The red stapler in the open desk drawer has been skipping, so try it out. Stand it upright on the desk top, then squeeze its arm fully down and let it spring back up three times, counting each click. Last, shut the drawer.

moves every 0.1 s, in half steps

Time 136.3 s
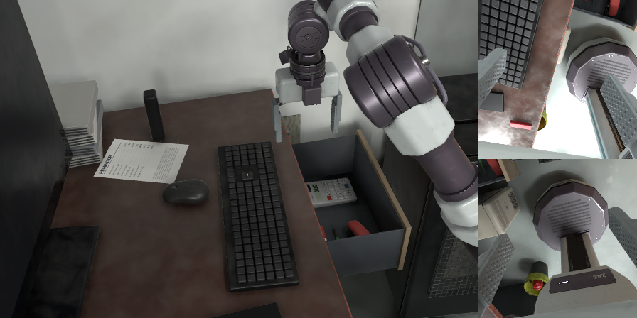C542 R632671481500600500599500515104e690598447 L520675465500600500599500515104e543607407

R502498499 L502498499
L501502497504502498500
L502508495508506494495
R503500496 L499520489516512488500e464522448
L498534487526520481495e447540421
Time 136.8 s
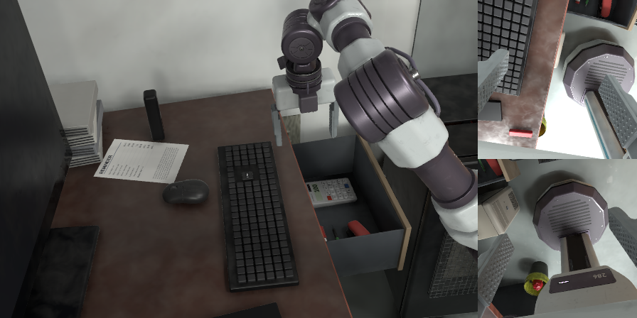C542 R632671482500600500599500515104e690598447 L520678464506600507599493509098e539609402

L504546489535528477500e426568404
L514550493540534472496
L526548499543538473500
L540544505543540473495
L553540513540544477500
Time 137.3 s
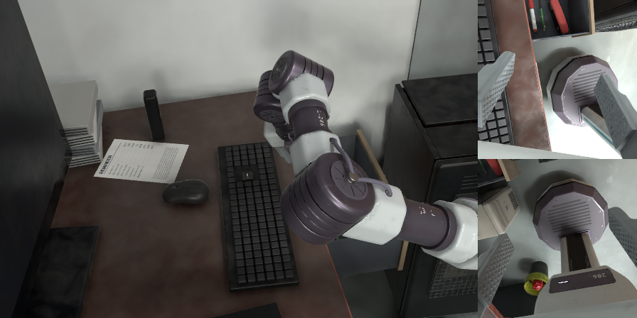C542 R631671481500600500599500515104e690598447 L525691464535587534592474472086e519633379

L564538518539546479495
L573536523538546482500
L579538527539548484495
L583538530536552487500
L584542533535554490496
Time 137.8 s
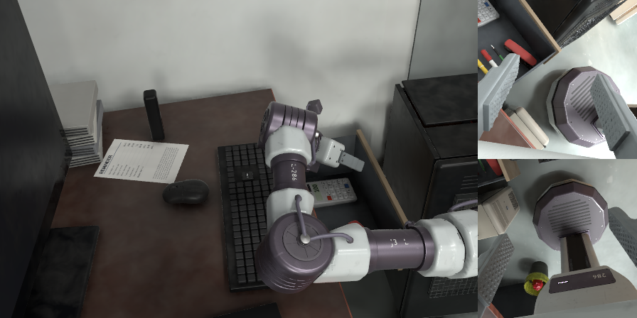C542 R632671481500600500599500515104e691598447 L544701471562568539567480429075e508660379

L577538532530546493500
L564534527524538495500e480584565
L551528523519532498500e485606580
L549528523519532498495e491604588
L559538532521540501500e503588605
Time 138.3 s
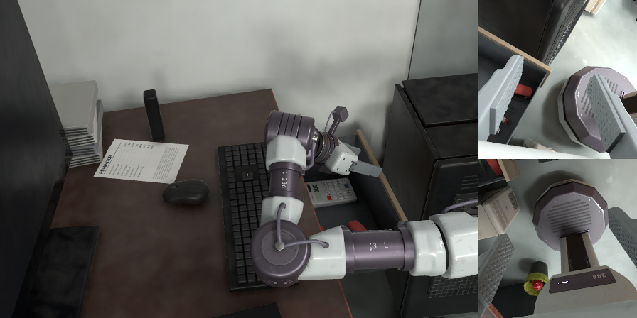C542 R631671481500600500599500515104e691598447 L558709478575559529539494408068e503682396

L572548539524550504496e513562616
L573558547528556509500e519540628
L562564548527558511500e528516624
L549566552527556514500e533494626
L540570556524556518500e543474628
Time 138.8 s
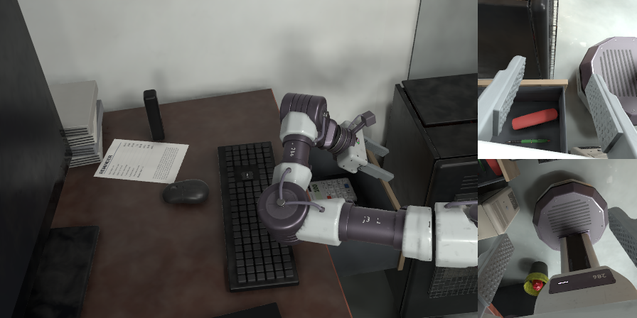C542 R632671482500600500599500515104e691598448 L573725491579562504491517402065e508690426

Re496502500 L532578558523556520500e554458627
L520582557522554523500e564448622
L508586554522554527500e575442617
L494594552521552530500e585446610
L480596551520552533500e597450607
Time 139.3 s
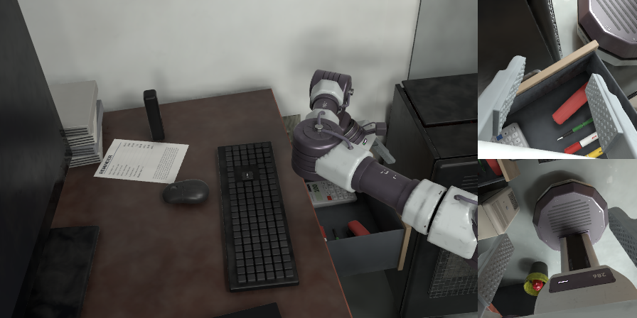C542 R632671482500600500599500515104e690598447 L575747505560578482443526422065e525678456

L469598550519550535500e605460596
L453602551520550537500e609482586
L443602549518546538500e605512572
L440596546516540534500
L442586541515536531500
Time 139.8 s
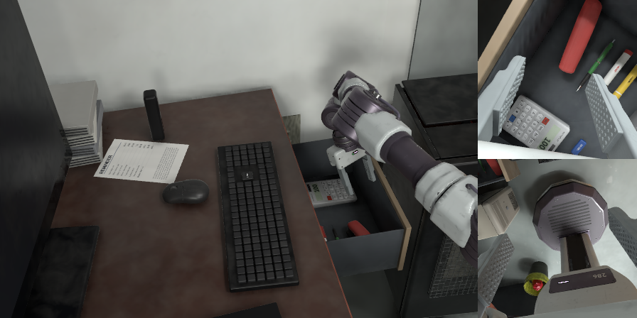C542 R632671481500600500599500515104e690598447 L562770518526594476412513454065e550675476

L454566529511526523500
L472542516508516516500e536540516
L486522504504506509500e518528509
L496510497502502504500
hold
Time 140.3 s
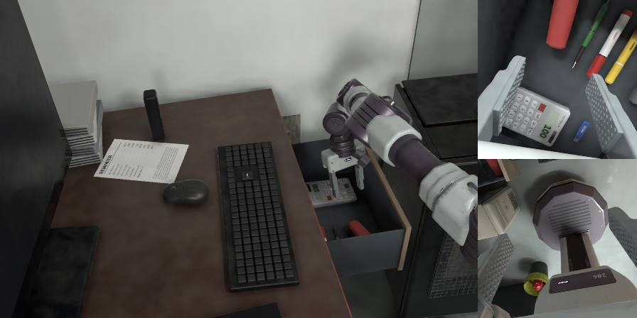C542 R632671481500600500599500515104e691598447 L556778521514597478407506465065e558682480

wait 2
L503498496
hold
L505496496
L506496493
hold
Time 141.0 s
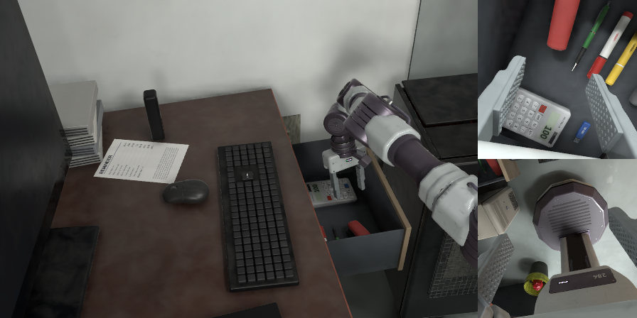C542 R632671481500600500599500515104e690598447 L557778521514597479407506464065e557682480

hold
hold
L505504491
L508514480497500499500
L512528465
L516540455496500497500
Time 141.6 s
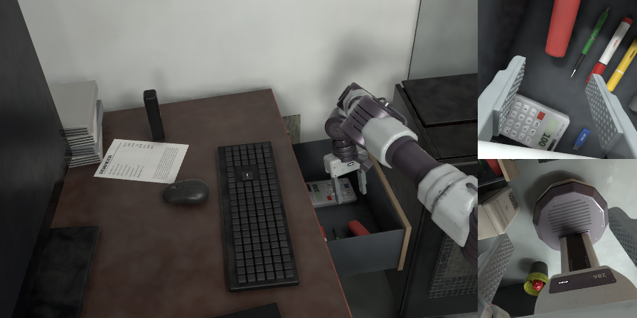C542 R632671481500600500599500515104e690598447 L558781518515596477407506464065e555683479

L521548446496500497500
L525552441496500497500
L524554444
L522556452497500499500
L519554465499500498500
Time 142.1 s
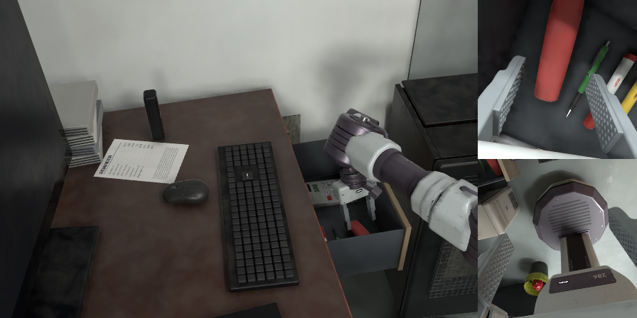C542 R632671481500600500599500515104e691598447 L563795505516595475407506464065e546690473

L517554470499500498500
L513552476
L509550482
L510538489
L509528491
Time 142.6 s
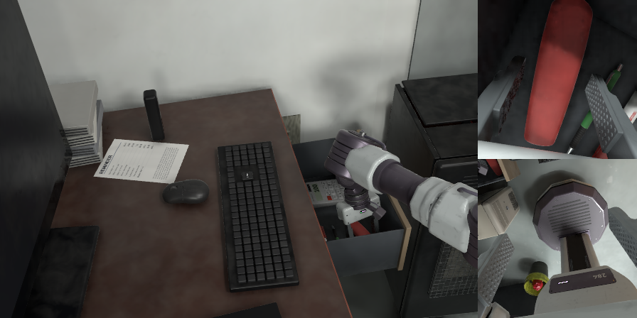C542 R632671481500600500599500515104e690598447 L566808499517595474407507464065e546699472

hold
L503504496
hold
hold
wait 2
L498496501
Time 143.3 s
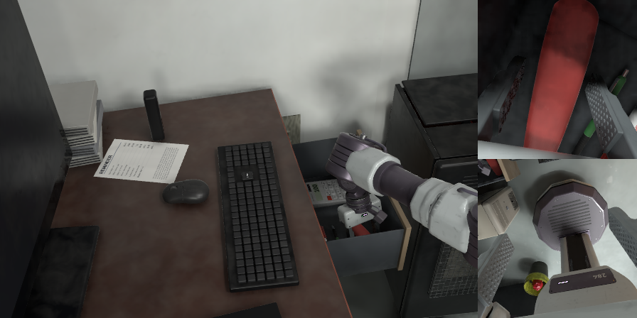C542 R632671481500600500599500515104e690598447 L567810499517595474407507464065e547700472

hold
hold
L502498499
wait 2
L502498499500500500460
L502498499500500500460
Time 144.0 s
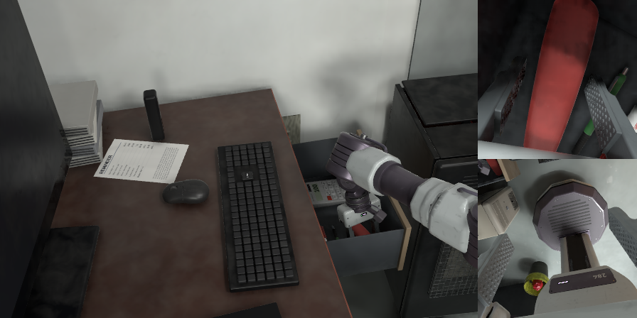C542 R632671481500600500599500515104e690598447 L567810499517595474407507464060e547700472

L502498499500500500460
L501498497500500500460
L501498497500500500460
L499498498500500500462
hold
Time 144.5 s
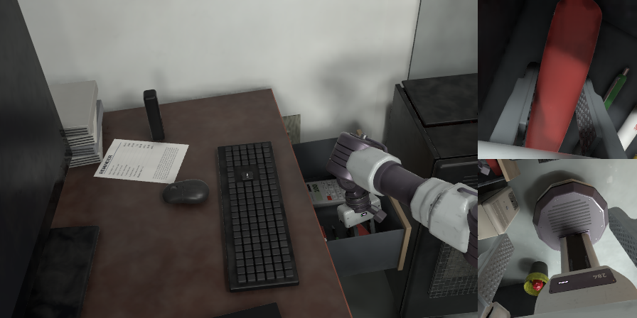C542 R632671481500600500599500515104e690598447 L567809499517595474407507464036e547700472

hold
hold
hold
R502496499 L502494499
R502486499e496490502 L502486499e506488504
R503472496e498476501 L502470499e506474504
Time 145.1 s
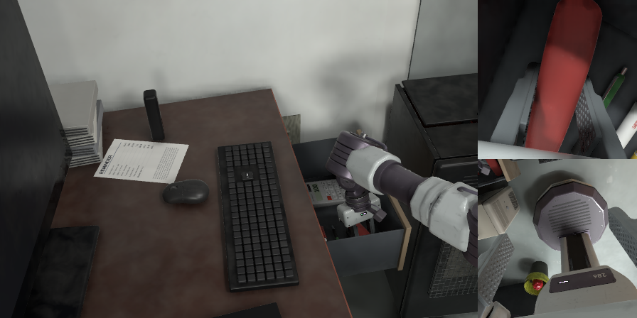C542 R631670482500600500599500515104e690597447 L567808499517595474407507464035e547699472

R503458496e498462501 L502454499e504460503
R503448496e495456498 L501442497e501452502
R502444499e494454496 L499440498e501448502
R503450496e496456500 L502448499e504454503
R504454498e497456504 L502452499e505458502
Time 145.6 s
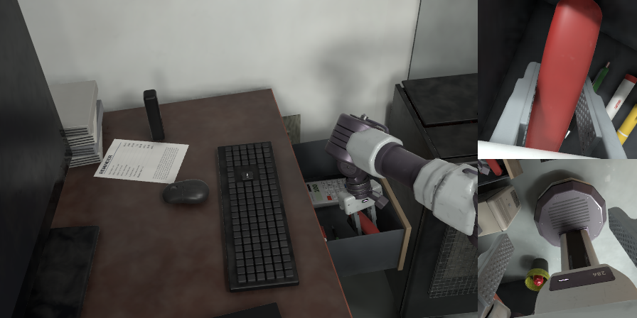C542 R631657481500600500599500515104e690586446 L567795499517595474407507464035e546687472

R504452498e497456504 L502450499e505456502
R502452499e497456504 L501450497e504456503
R501454497e497456504 L501452497e505458502
R501456497e497456504 L502452499e506458504
R504456498e497456504 L502452499e506456504
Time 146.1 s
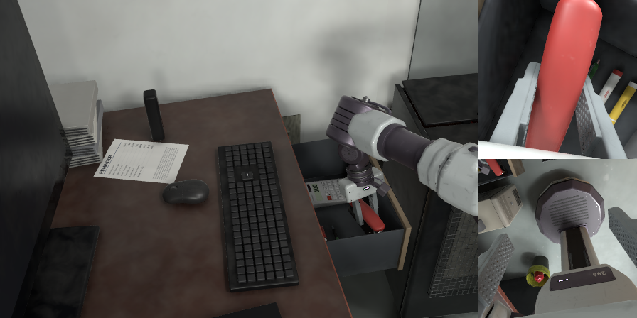C542 R631646481500600500599500515104e690574446 L567784500517595474407507464035e546676472

R504454498e497458504 L504452498e506456504
R504454498e497458504 L501452497e505458502
R503460496e499458507 L501456497e508462503
R503472496e502464513 L499468498e511470504
R503486496e499480512 L502484499
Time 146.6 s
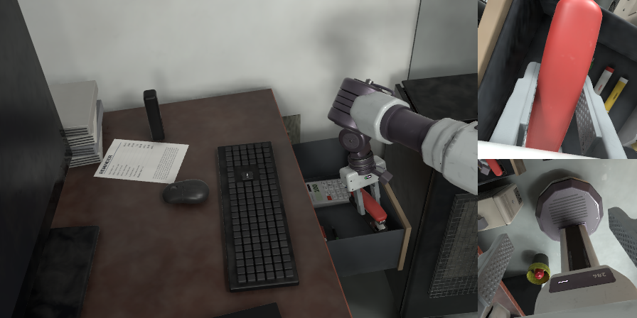C542 R632636481500600500599500515104e690563447 L567775499517595474407507464035e547665472

hold
R502498499
hold
hold
hold
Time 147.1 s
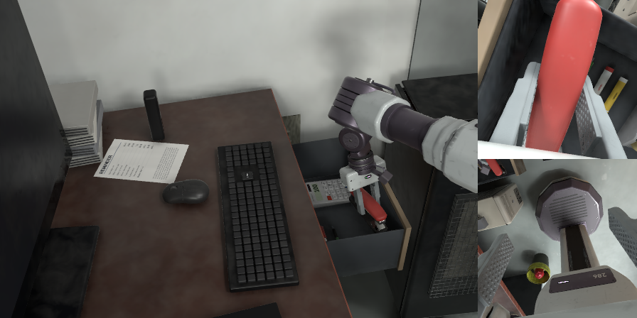C542 R631636481500600500599500515104e690563447 L567775499517595474407507464035e547665472

L498482496
L496464495501498502500
L489436492501492502500
L485412487498482501500
L482402486497466499500
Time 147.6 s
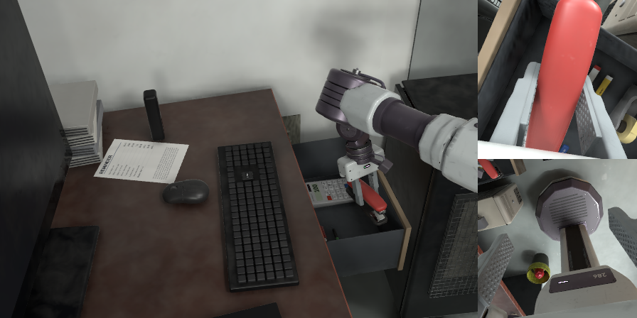C542 R631636482500600500599500515104e690563447 L564762498519595476410506456035e540657469

L484404485499450498500
L486414484499440498500
L487418486500436500500
L485422487500438500500
L485424487500436500500
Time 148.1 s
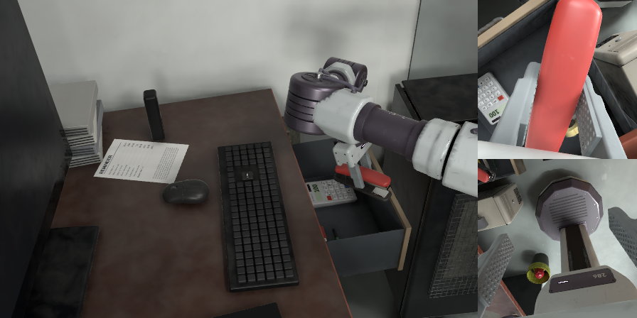C542 R631636482500600499599500515104e691563447 L560741495528595489444507418035e522648453

L483424488499436498500
L480426490499436498500
L476424491500438500500e464472437
L474428488500438500500e467474436
L466432485500438500500e471480434
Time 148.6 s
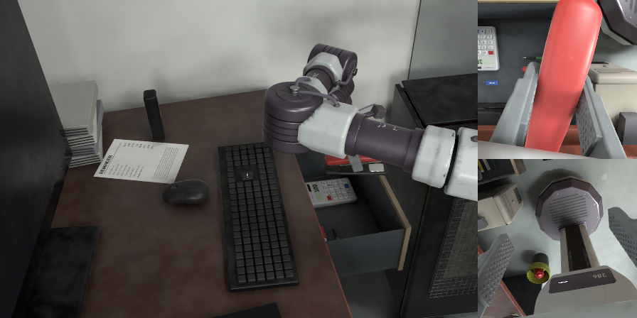C542 R631636481500600499599500515104e691563447 L554723492530595506496507400035e512641435

L454440478500438500500e473488429
L432448468500438500500
L414460459500438500500
L404476451500444500500
L398486449500452500500
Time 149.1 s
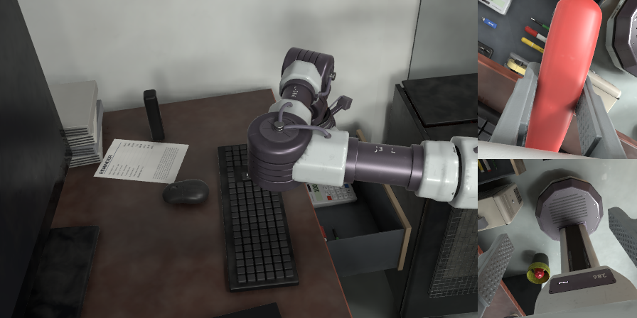C542 R631636481500600500599500515104e691562448 L534714483524595520546507411035e505641413

L391494448500456500500
L392496449500458500500
L390498450498460501500
L387498449499460503500
L389498448501460502500
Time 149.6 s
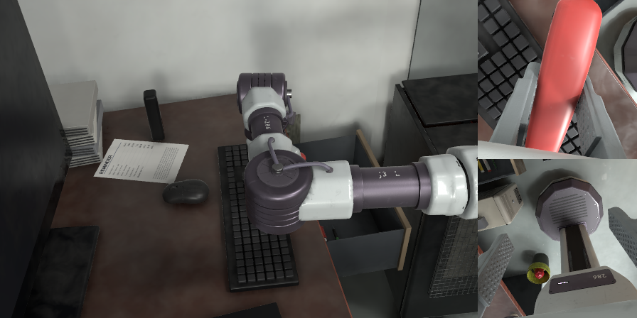C542 R631636482500600500599500515104e691562448 L506714470516595527574507433035e504644394

L387496447501458502500
L388496447501460502500
L388500447498460501500e502510477
L390500446498460501500e501510484
Re494502501 L390498446499458503500e501508493
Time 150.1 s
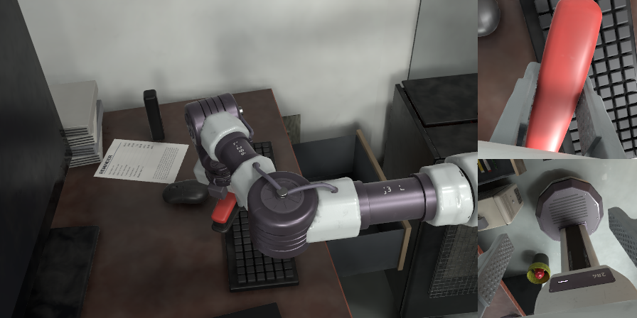C542 R631636482500600500599500515104e690564447 L478714457506595531593506463035e504646385

L391500448499460503500
L398506453501462502500
L419530461499470503500
L443548474499478503500
L470550488
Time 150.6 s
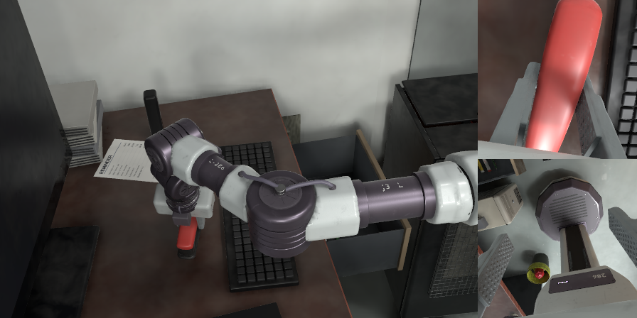C542 R631636481500600500599500515104e691563447 L457722447497595531599507489035e504646386

L488538494501496502500
L502516499
L504502500
L504496500
hold
hold
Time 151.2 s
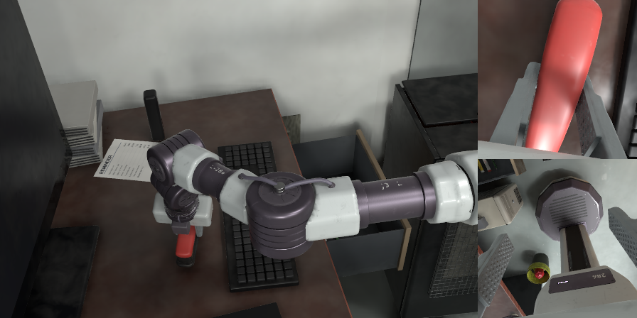C542 R631636481500600500599500515104e691563447 L457725447496595531599507490035e504647386

hold
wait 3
L504498498
L504502498
L502506499
L501508497
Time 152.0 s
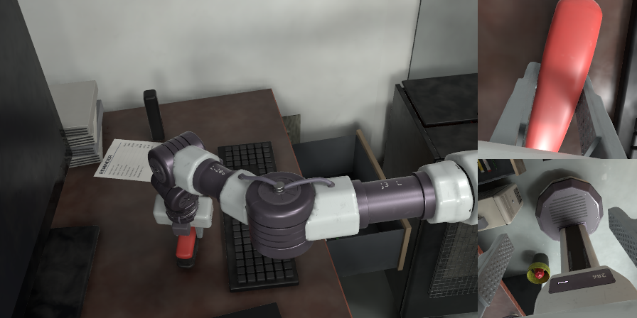C542 R631636481500600500599500515104e691563447 L457727447496595531599507489035e504647386

L501510497
L501508497
L502508499
L502510499
L501496497
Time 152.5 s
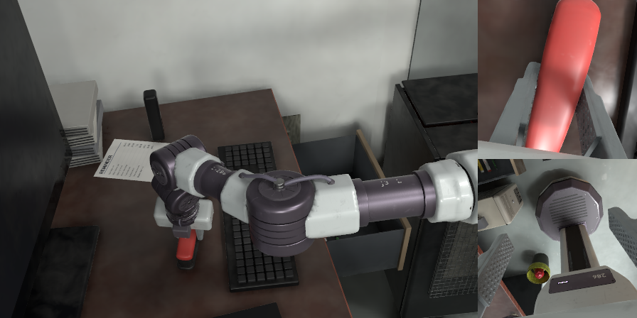C542 R632636481500600500599500515104e691563447 L457729447497595531599507489035e504647387

hold
hold
hold
hold
hold
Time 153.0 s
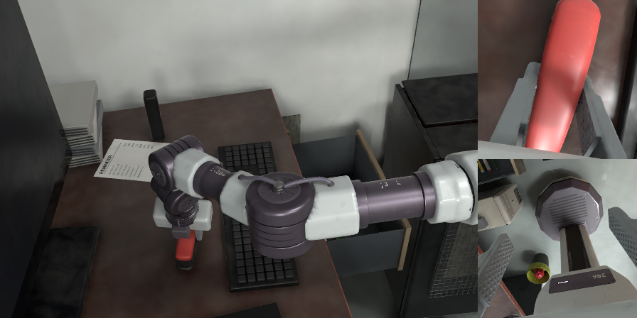C542 R631636481500600500599500515104e691563447 L456728447496595532599507490035e504647386

L503498501498500501516
hold
hold
hold
hold
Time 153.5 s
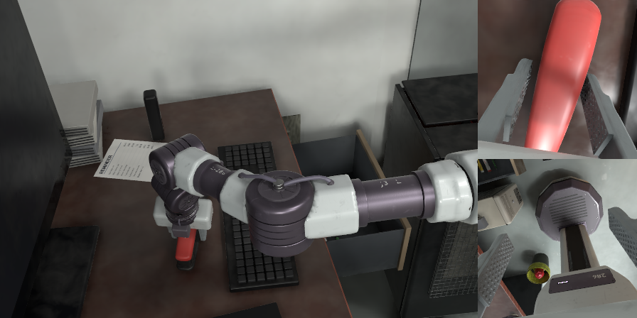C542 R632636481500600500599500515104e691563447 L456728447496595531599507489051e504647386

hold
L504496498
L504492498
L503484496
L503470492
L504456494502500499460
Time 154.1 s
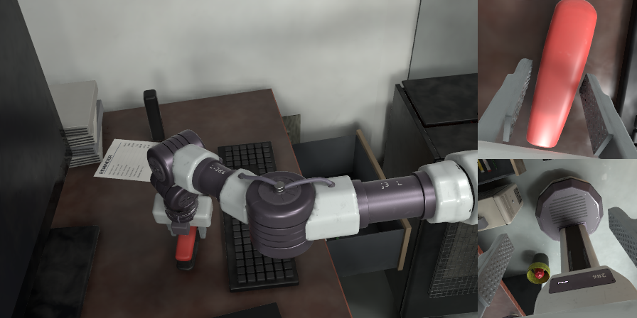C542 R631636482500600500599500515104e691563447 L457725446496595531599508490051e504647386

L507448514504500498460
L509452538505500496460
L509470562504500494460
L509488571504502494465
L506500555505502496500
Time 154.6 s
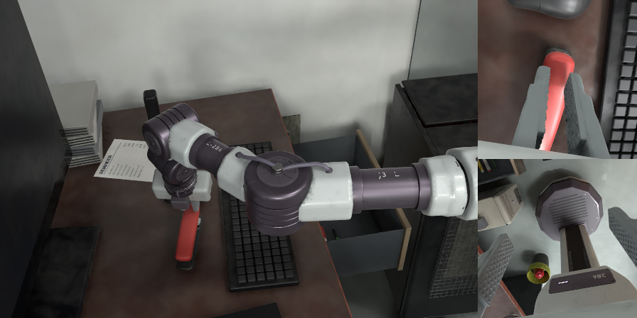C542 R631636482500600500599500515104e691563447 L458717459500594534599504489013e503645394

L506504531504500498500
L503502507
hold
hold
hold
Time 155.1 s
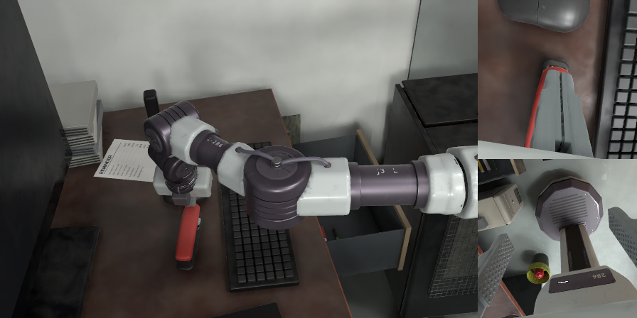C542 R632636481500600500599500515104e691563447 L458718461501594535599503489000e503645397

L503500501
L501510502
L499520503
L501522502
L502520504
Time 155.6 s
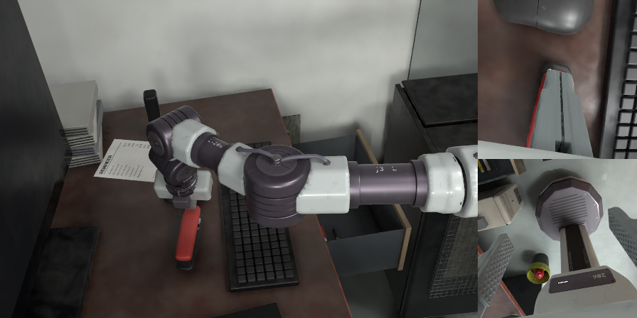C542 R632636482500600500599500515104e691563447 L458722462501593536599503489000e503645399

L501516502
L500514500
L502512499
L502512499
hold
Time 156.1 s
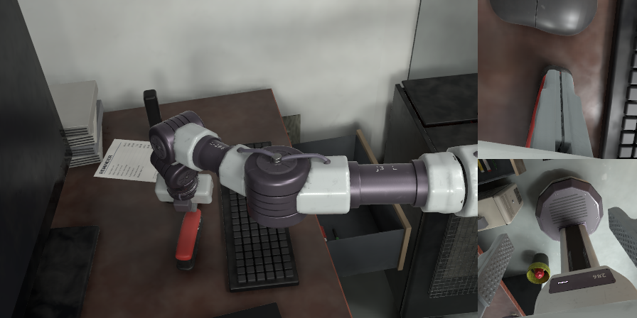C542 R632636481500600500599500515104e691563447 L458724462501593536599503489000e503646399

L501504497
L502492495
L501478493
L503466492
L502464495
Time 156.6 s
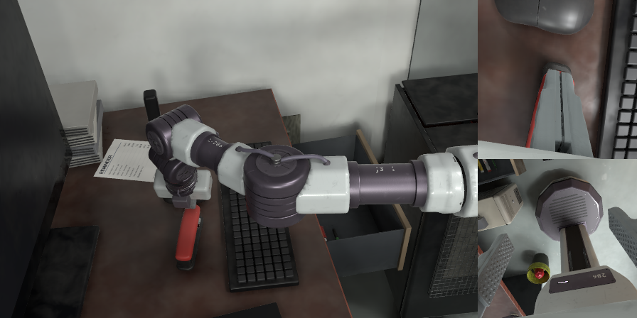C542 R631636482500600500599500515104e691563447 L458720462501594535599503489000e503645399

L503476496
L503492501
L504508498
L504518498
L504520498
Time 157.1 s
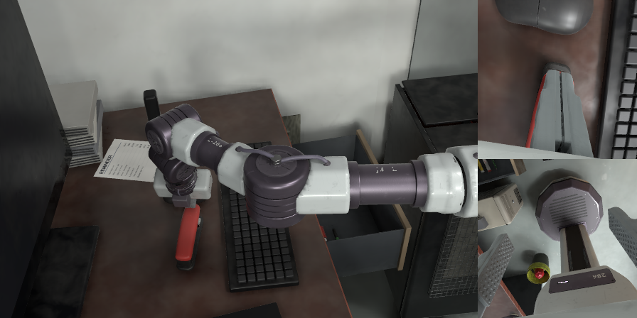C542 R632636482500600500599500515104e691563447 L458721462501593536599503489000e503645399

L504520500
L503516501
L503514501
L501512502
L500512500
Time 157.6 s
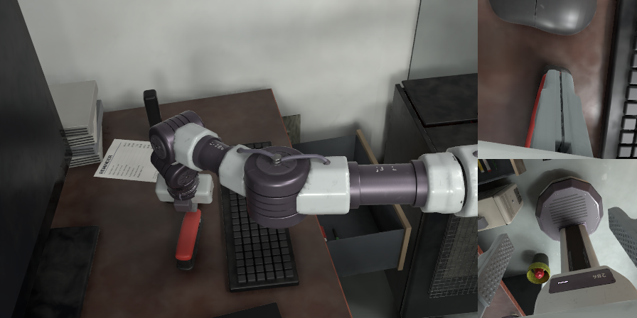C542 R632636481500600500599500515104e691563447 L458724462501593536599503489000e503646399

L502508499
L502506499
L502494495
L501478493
L503466492
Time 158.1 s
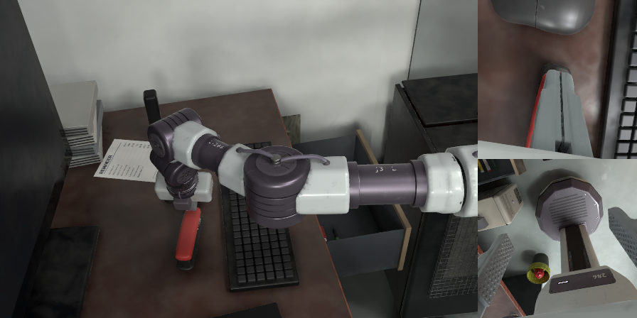C542 R631636482500600499599500515104e690563447 L458722462501594535599503489000e503646399

L504462494
L503476496
L502492499
L502508499
L502516499
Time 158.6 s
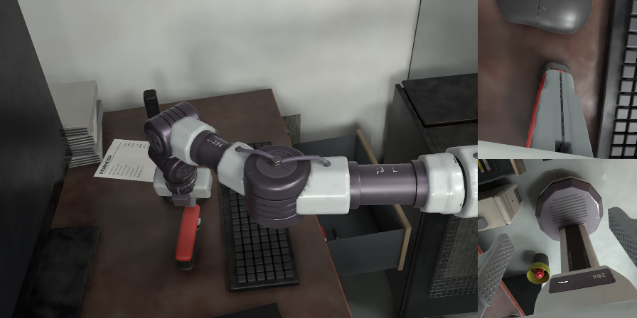C542 R631636482500600500599500515104e691563447 L458720461501594535599503489000e503645398

L503520501
L504520500
L503518501
L502514499
L500512500
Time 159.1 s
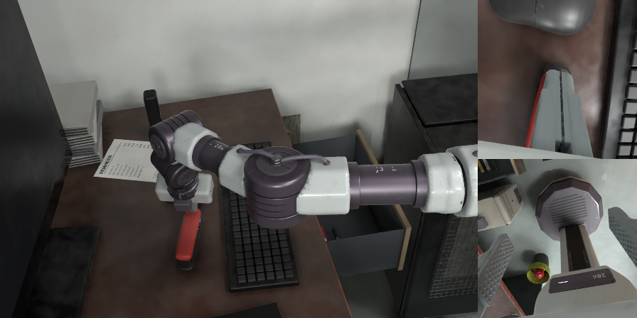C542 R632636481500600500599500515104e691563447 L458724462501593536599503489000e503646399

L500510500
hold
L500504500
L501492497
L501478493
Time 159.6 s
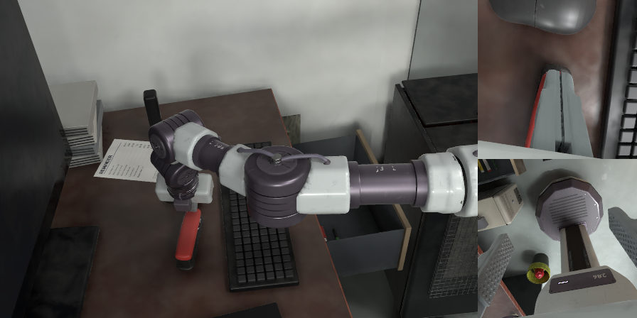C542 R631636482500600499599500515104e690563447 L458724462501594535599503489000e503646399

L501466493
L501462493
L502472495
hold
hold
hold
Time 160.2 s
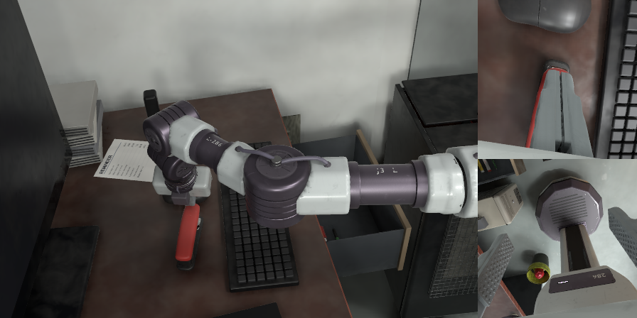C542 R631636481500600500599500515104e691563447 L458718461501594535599503489000e503645398

L504486500
L512474501500502500500
L539470508501506502500
L569478514500512504500
L597492518500516504500
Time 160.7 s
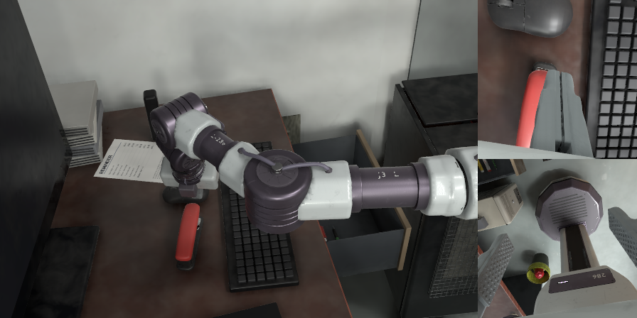C542 R631636482500600500599500515104e691563447 L464714463501594535599505486000e504644394

L610502523500520504500
L618510524500522504500
L619512523500522504500
L619512523502520504500
L619512523502520504500
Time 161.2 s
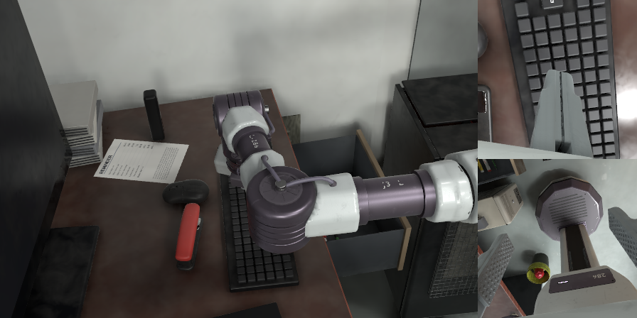C542 R631636482500600500599500515104e691563447 L492716469502594535595510469000e504645386

L617512522502522504500
L617512522500522504500
L619512521500522504500
L618512524500520504500
Re496500500 L616518525500520504500e498496561
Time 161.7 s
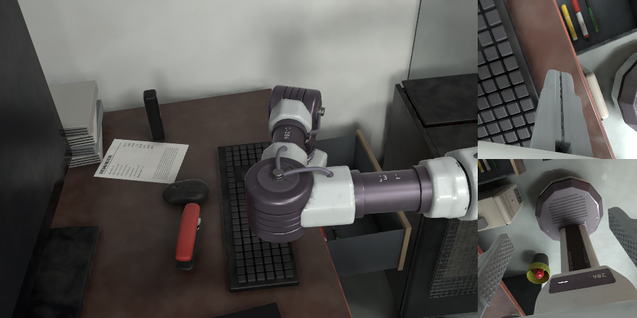C542 R632636482500600500599500515104e690563447 L520719475503594535587514453000e504645393

L616522525501522506500
L610524523503522505500
L611534518500522504500
L606542518500520504500
L604550519501522506500
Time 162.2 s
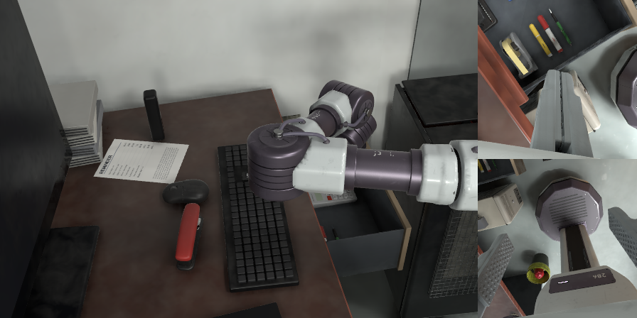C542 R631636481500600500599500515104e690563447 L548727481505594534576519438000e505645415

L602556518501522506500e532520609
L602560518501522506500e538526613
L597564518501520506500
L594568517500520504500
L589572515500520504500
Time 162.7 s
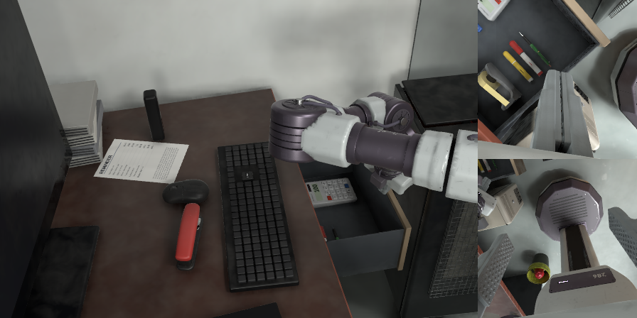C542 R632636482500600500599500515104e690563447 L572743487506594533563522425000e515653442

L586574514503520505500
L585574515503520505500
L585574515501520506500e569560562
L573576514500518504500e565558549
L561580513502516504500e557560533
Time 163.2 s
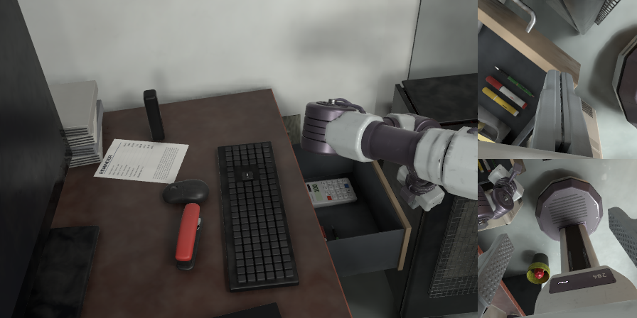C542 R632636482500600500599500515104e690563447 L593763491507594532548525416000e532668459

L537580507502510504500e537560509
L517574503e522552494
L501570497e509546482
L493562494e502538481
L484540494
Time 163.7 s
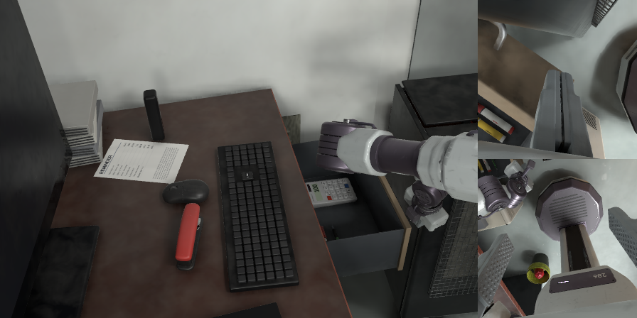C542 R631636481500600500599500515104e690563447 L597782492507594532544526414000e538681459

L478520495
L470504497500498504500
L462500494499496512500
L446498493498494519500
L434498491497492521500
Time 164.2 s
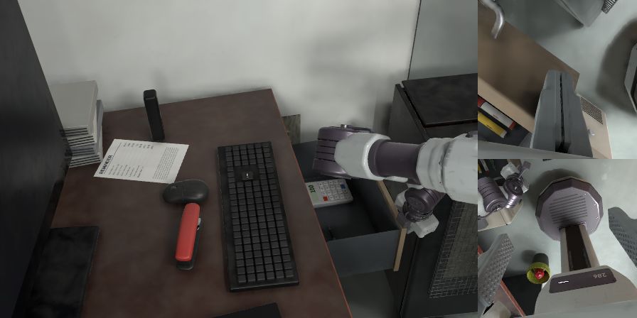C542 R632636482500600500599500515104e690563447 L589785490500595531544528415000e536682457

L420498489497490526500e501488506
L411498489496490529500e505490511
L405498487496490533500e508494512
L405498487498488534500e511502510
L405496485498488534500e515504508
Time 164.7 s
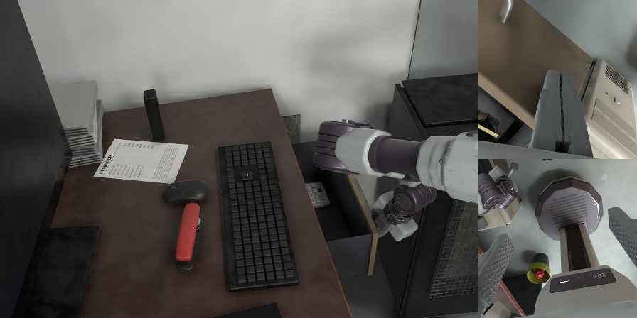C542 R631636482500600500599500515104e690563447 L567785488474593527543537418000e537680459

L406496485498488534500e515510508
L407494482499488536500e517514508
L407494482499490536500e519518507
L406496483501490535500e516518501
L406496485502490532500e513518498
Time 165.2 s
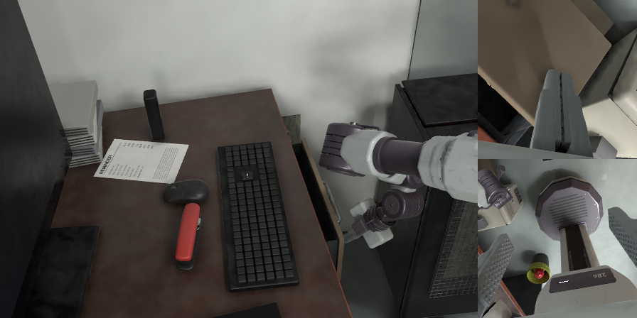C542 R632636482500600500599500515104e690563447 L544784484446581523538548421000e541683460

L409496486502492532500
L413496484501492530500
L422494486502494528500
L432492488502494523500
L448492489502496519500
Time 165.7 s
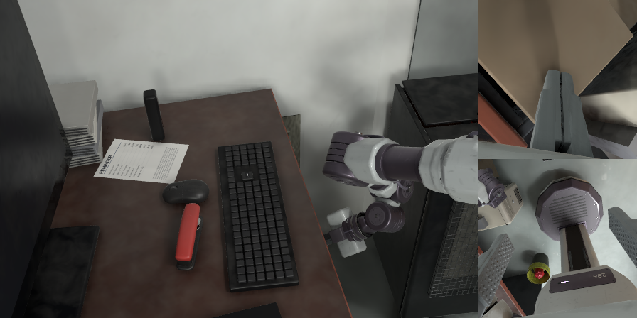C542 R631636482500600500599500515104e690563447 L523784480426565520530558424000e543688458

L458494491502496514500
L474496492501496511500
L482496495
L492496497
hold
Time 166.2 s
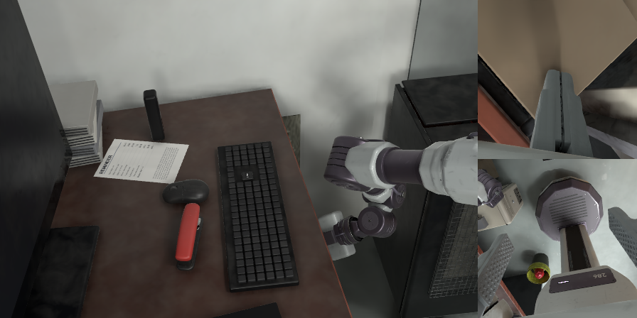C542 R632636482500600500599500515104e690563447 L516783479421559518527560425000e543690457

L499496498501500502500
hold
L502498499
hold
L500498500
L495498498
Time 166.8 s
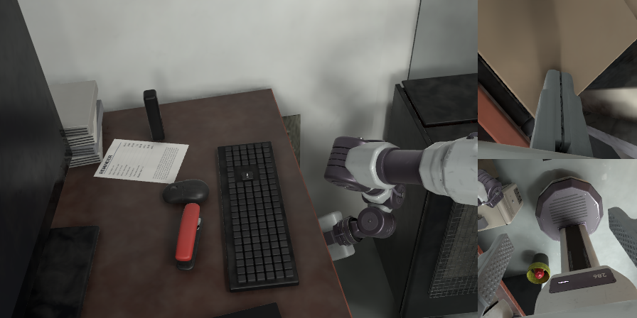C542 R632636481500600500599500515104e690563447 L516783479421558518527561425000e543690457

L490498498
L488498497
L488498497
L488498497
L486496498
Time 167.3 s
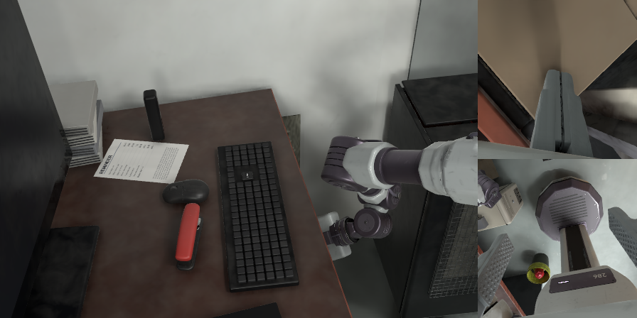C542 R632636481500600500599500515104e690563447 L513783479421558518527561425000e542689456

L486496498
L502498499
hold
hold
hold
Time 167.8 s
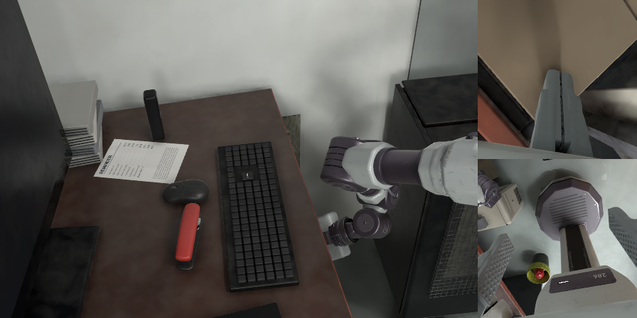C542 R631636482500600500599500515104e690563447 L513783479421558518527561425000e541689456

hold
hold
L512496501
L527494505
L555496514e551504538
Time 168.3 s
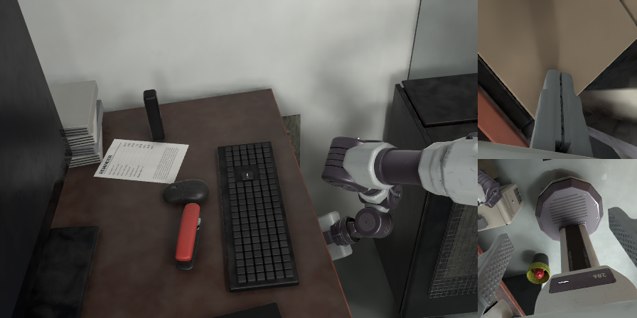C542 R631636481500600500599500515104e690563447 L515783479421558518527561425000e543690457

L572496526500500500540e586492565
L573496547500500500540e593490565
L559498559501500502540e576496544
L541502549500500500540
L527500534500500500540
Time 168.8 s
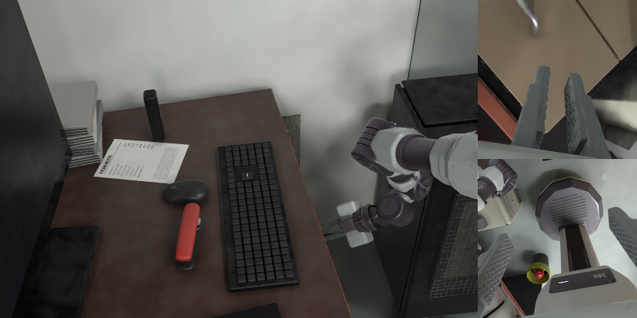C542 R632636482500600500599500515104e690563447 L530783490421558519527561425022e560689468

L514498516500500500540
L506498504500500500540
L502498499500500500540
L502498499500500500540
L502498499500500500540
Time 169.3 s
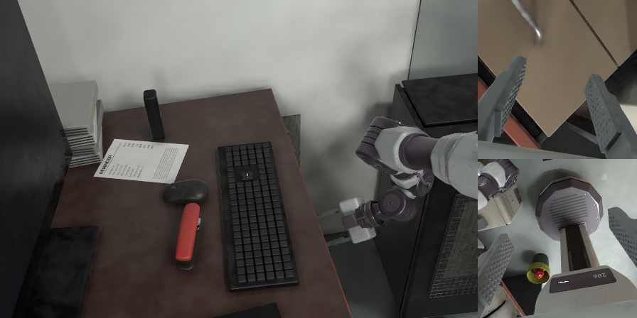C542 R632636481500600500599500515104e690563447 L531783492421558518527560425067e562690469

L502498499500500500537
hold
hold
hold
L499498498
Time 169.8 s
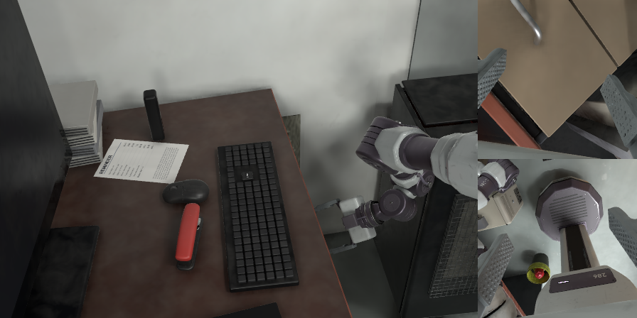C542 R632636482500600500599500515104e690563447 L531783492421558518527560425104e562690469

hold
hold
hold
hold
hold
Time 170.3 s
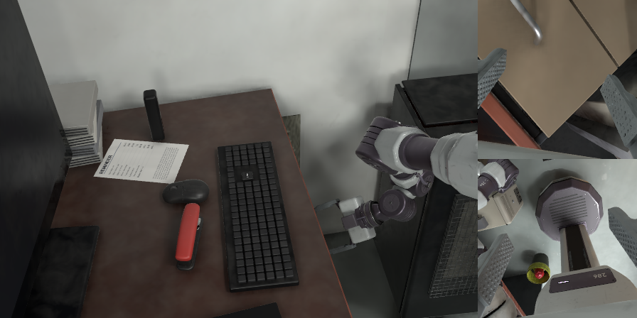C542 R632636482500600500599500515104e690563447 L531783492421558518527560425104e562690469

hold
hold
hold
hold
hold
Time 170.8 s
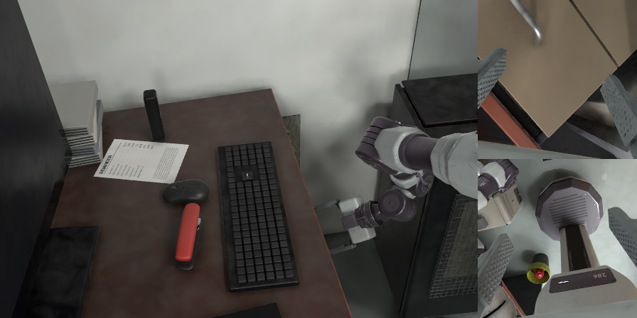C542 R632636482500600500599500515104e690563447 L531783492421558518527560425104e562690469

done
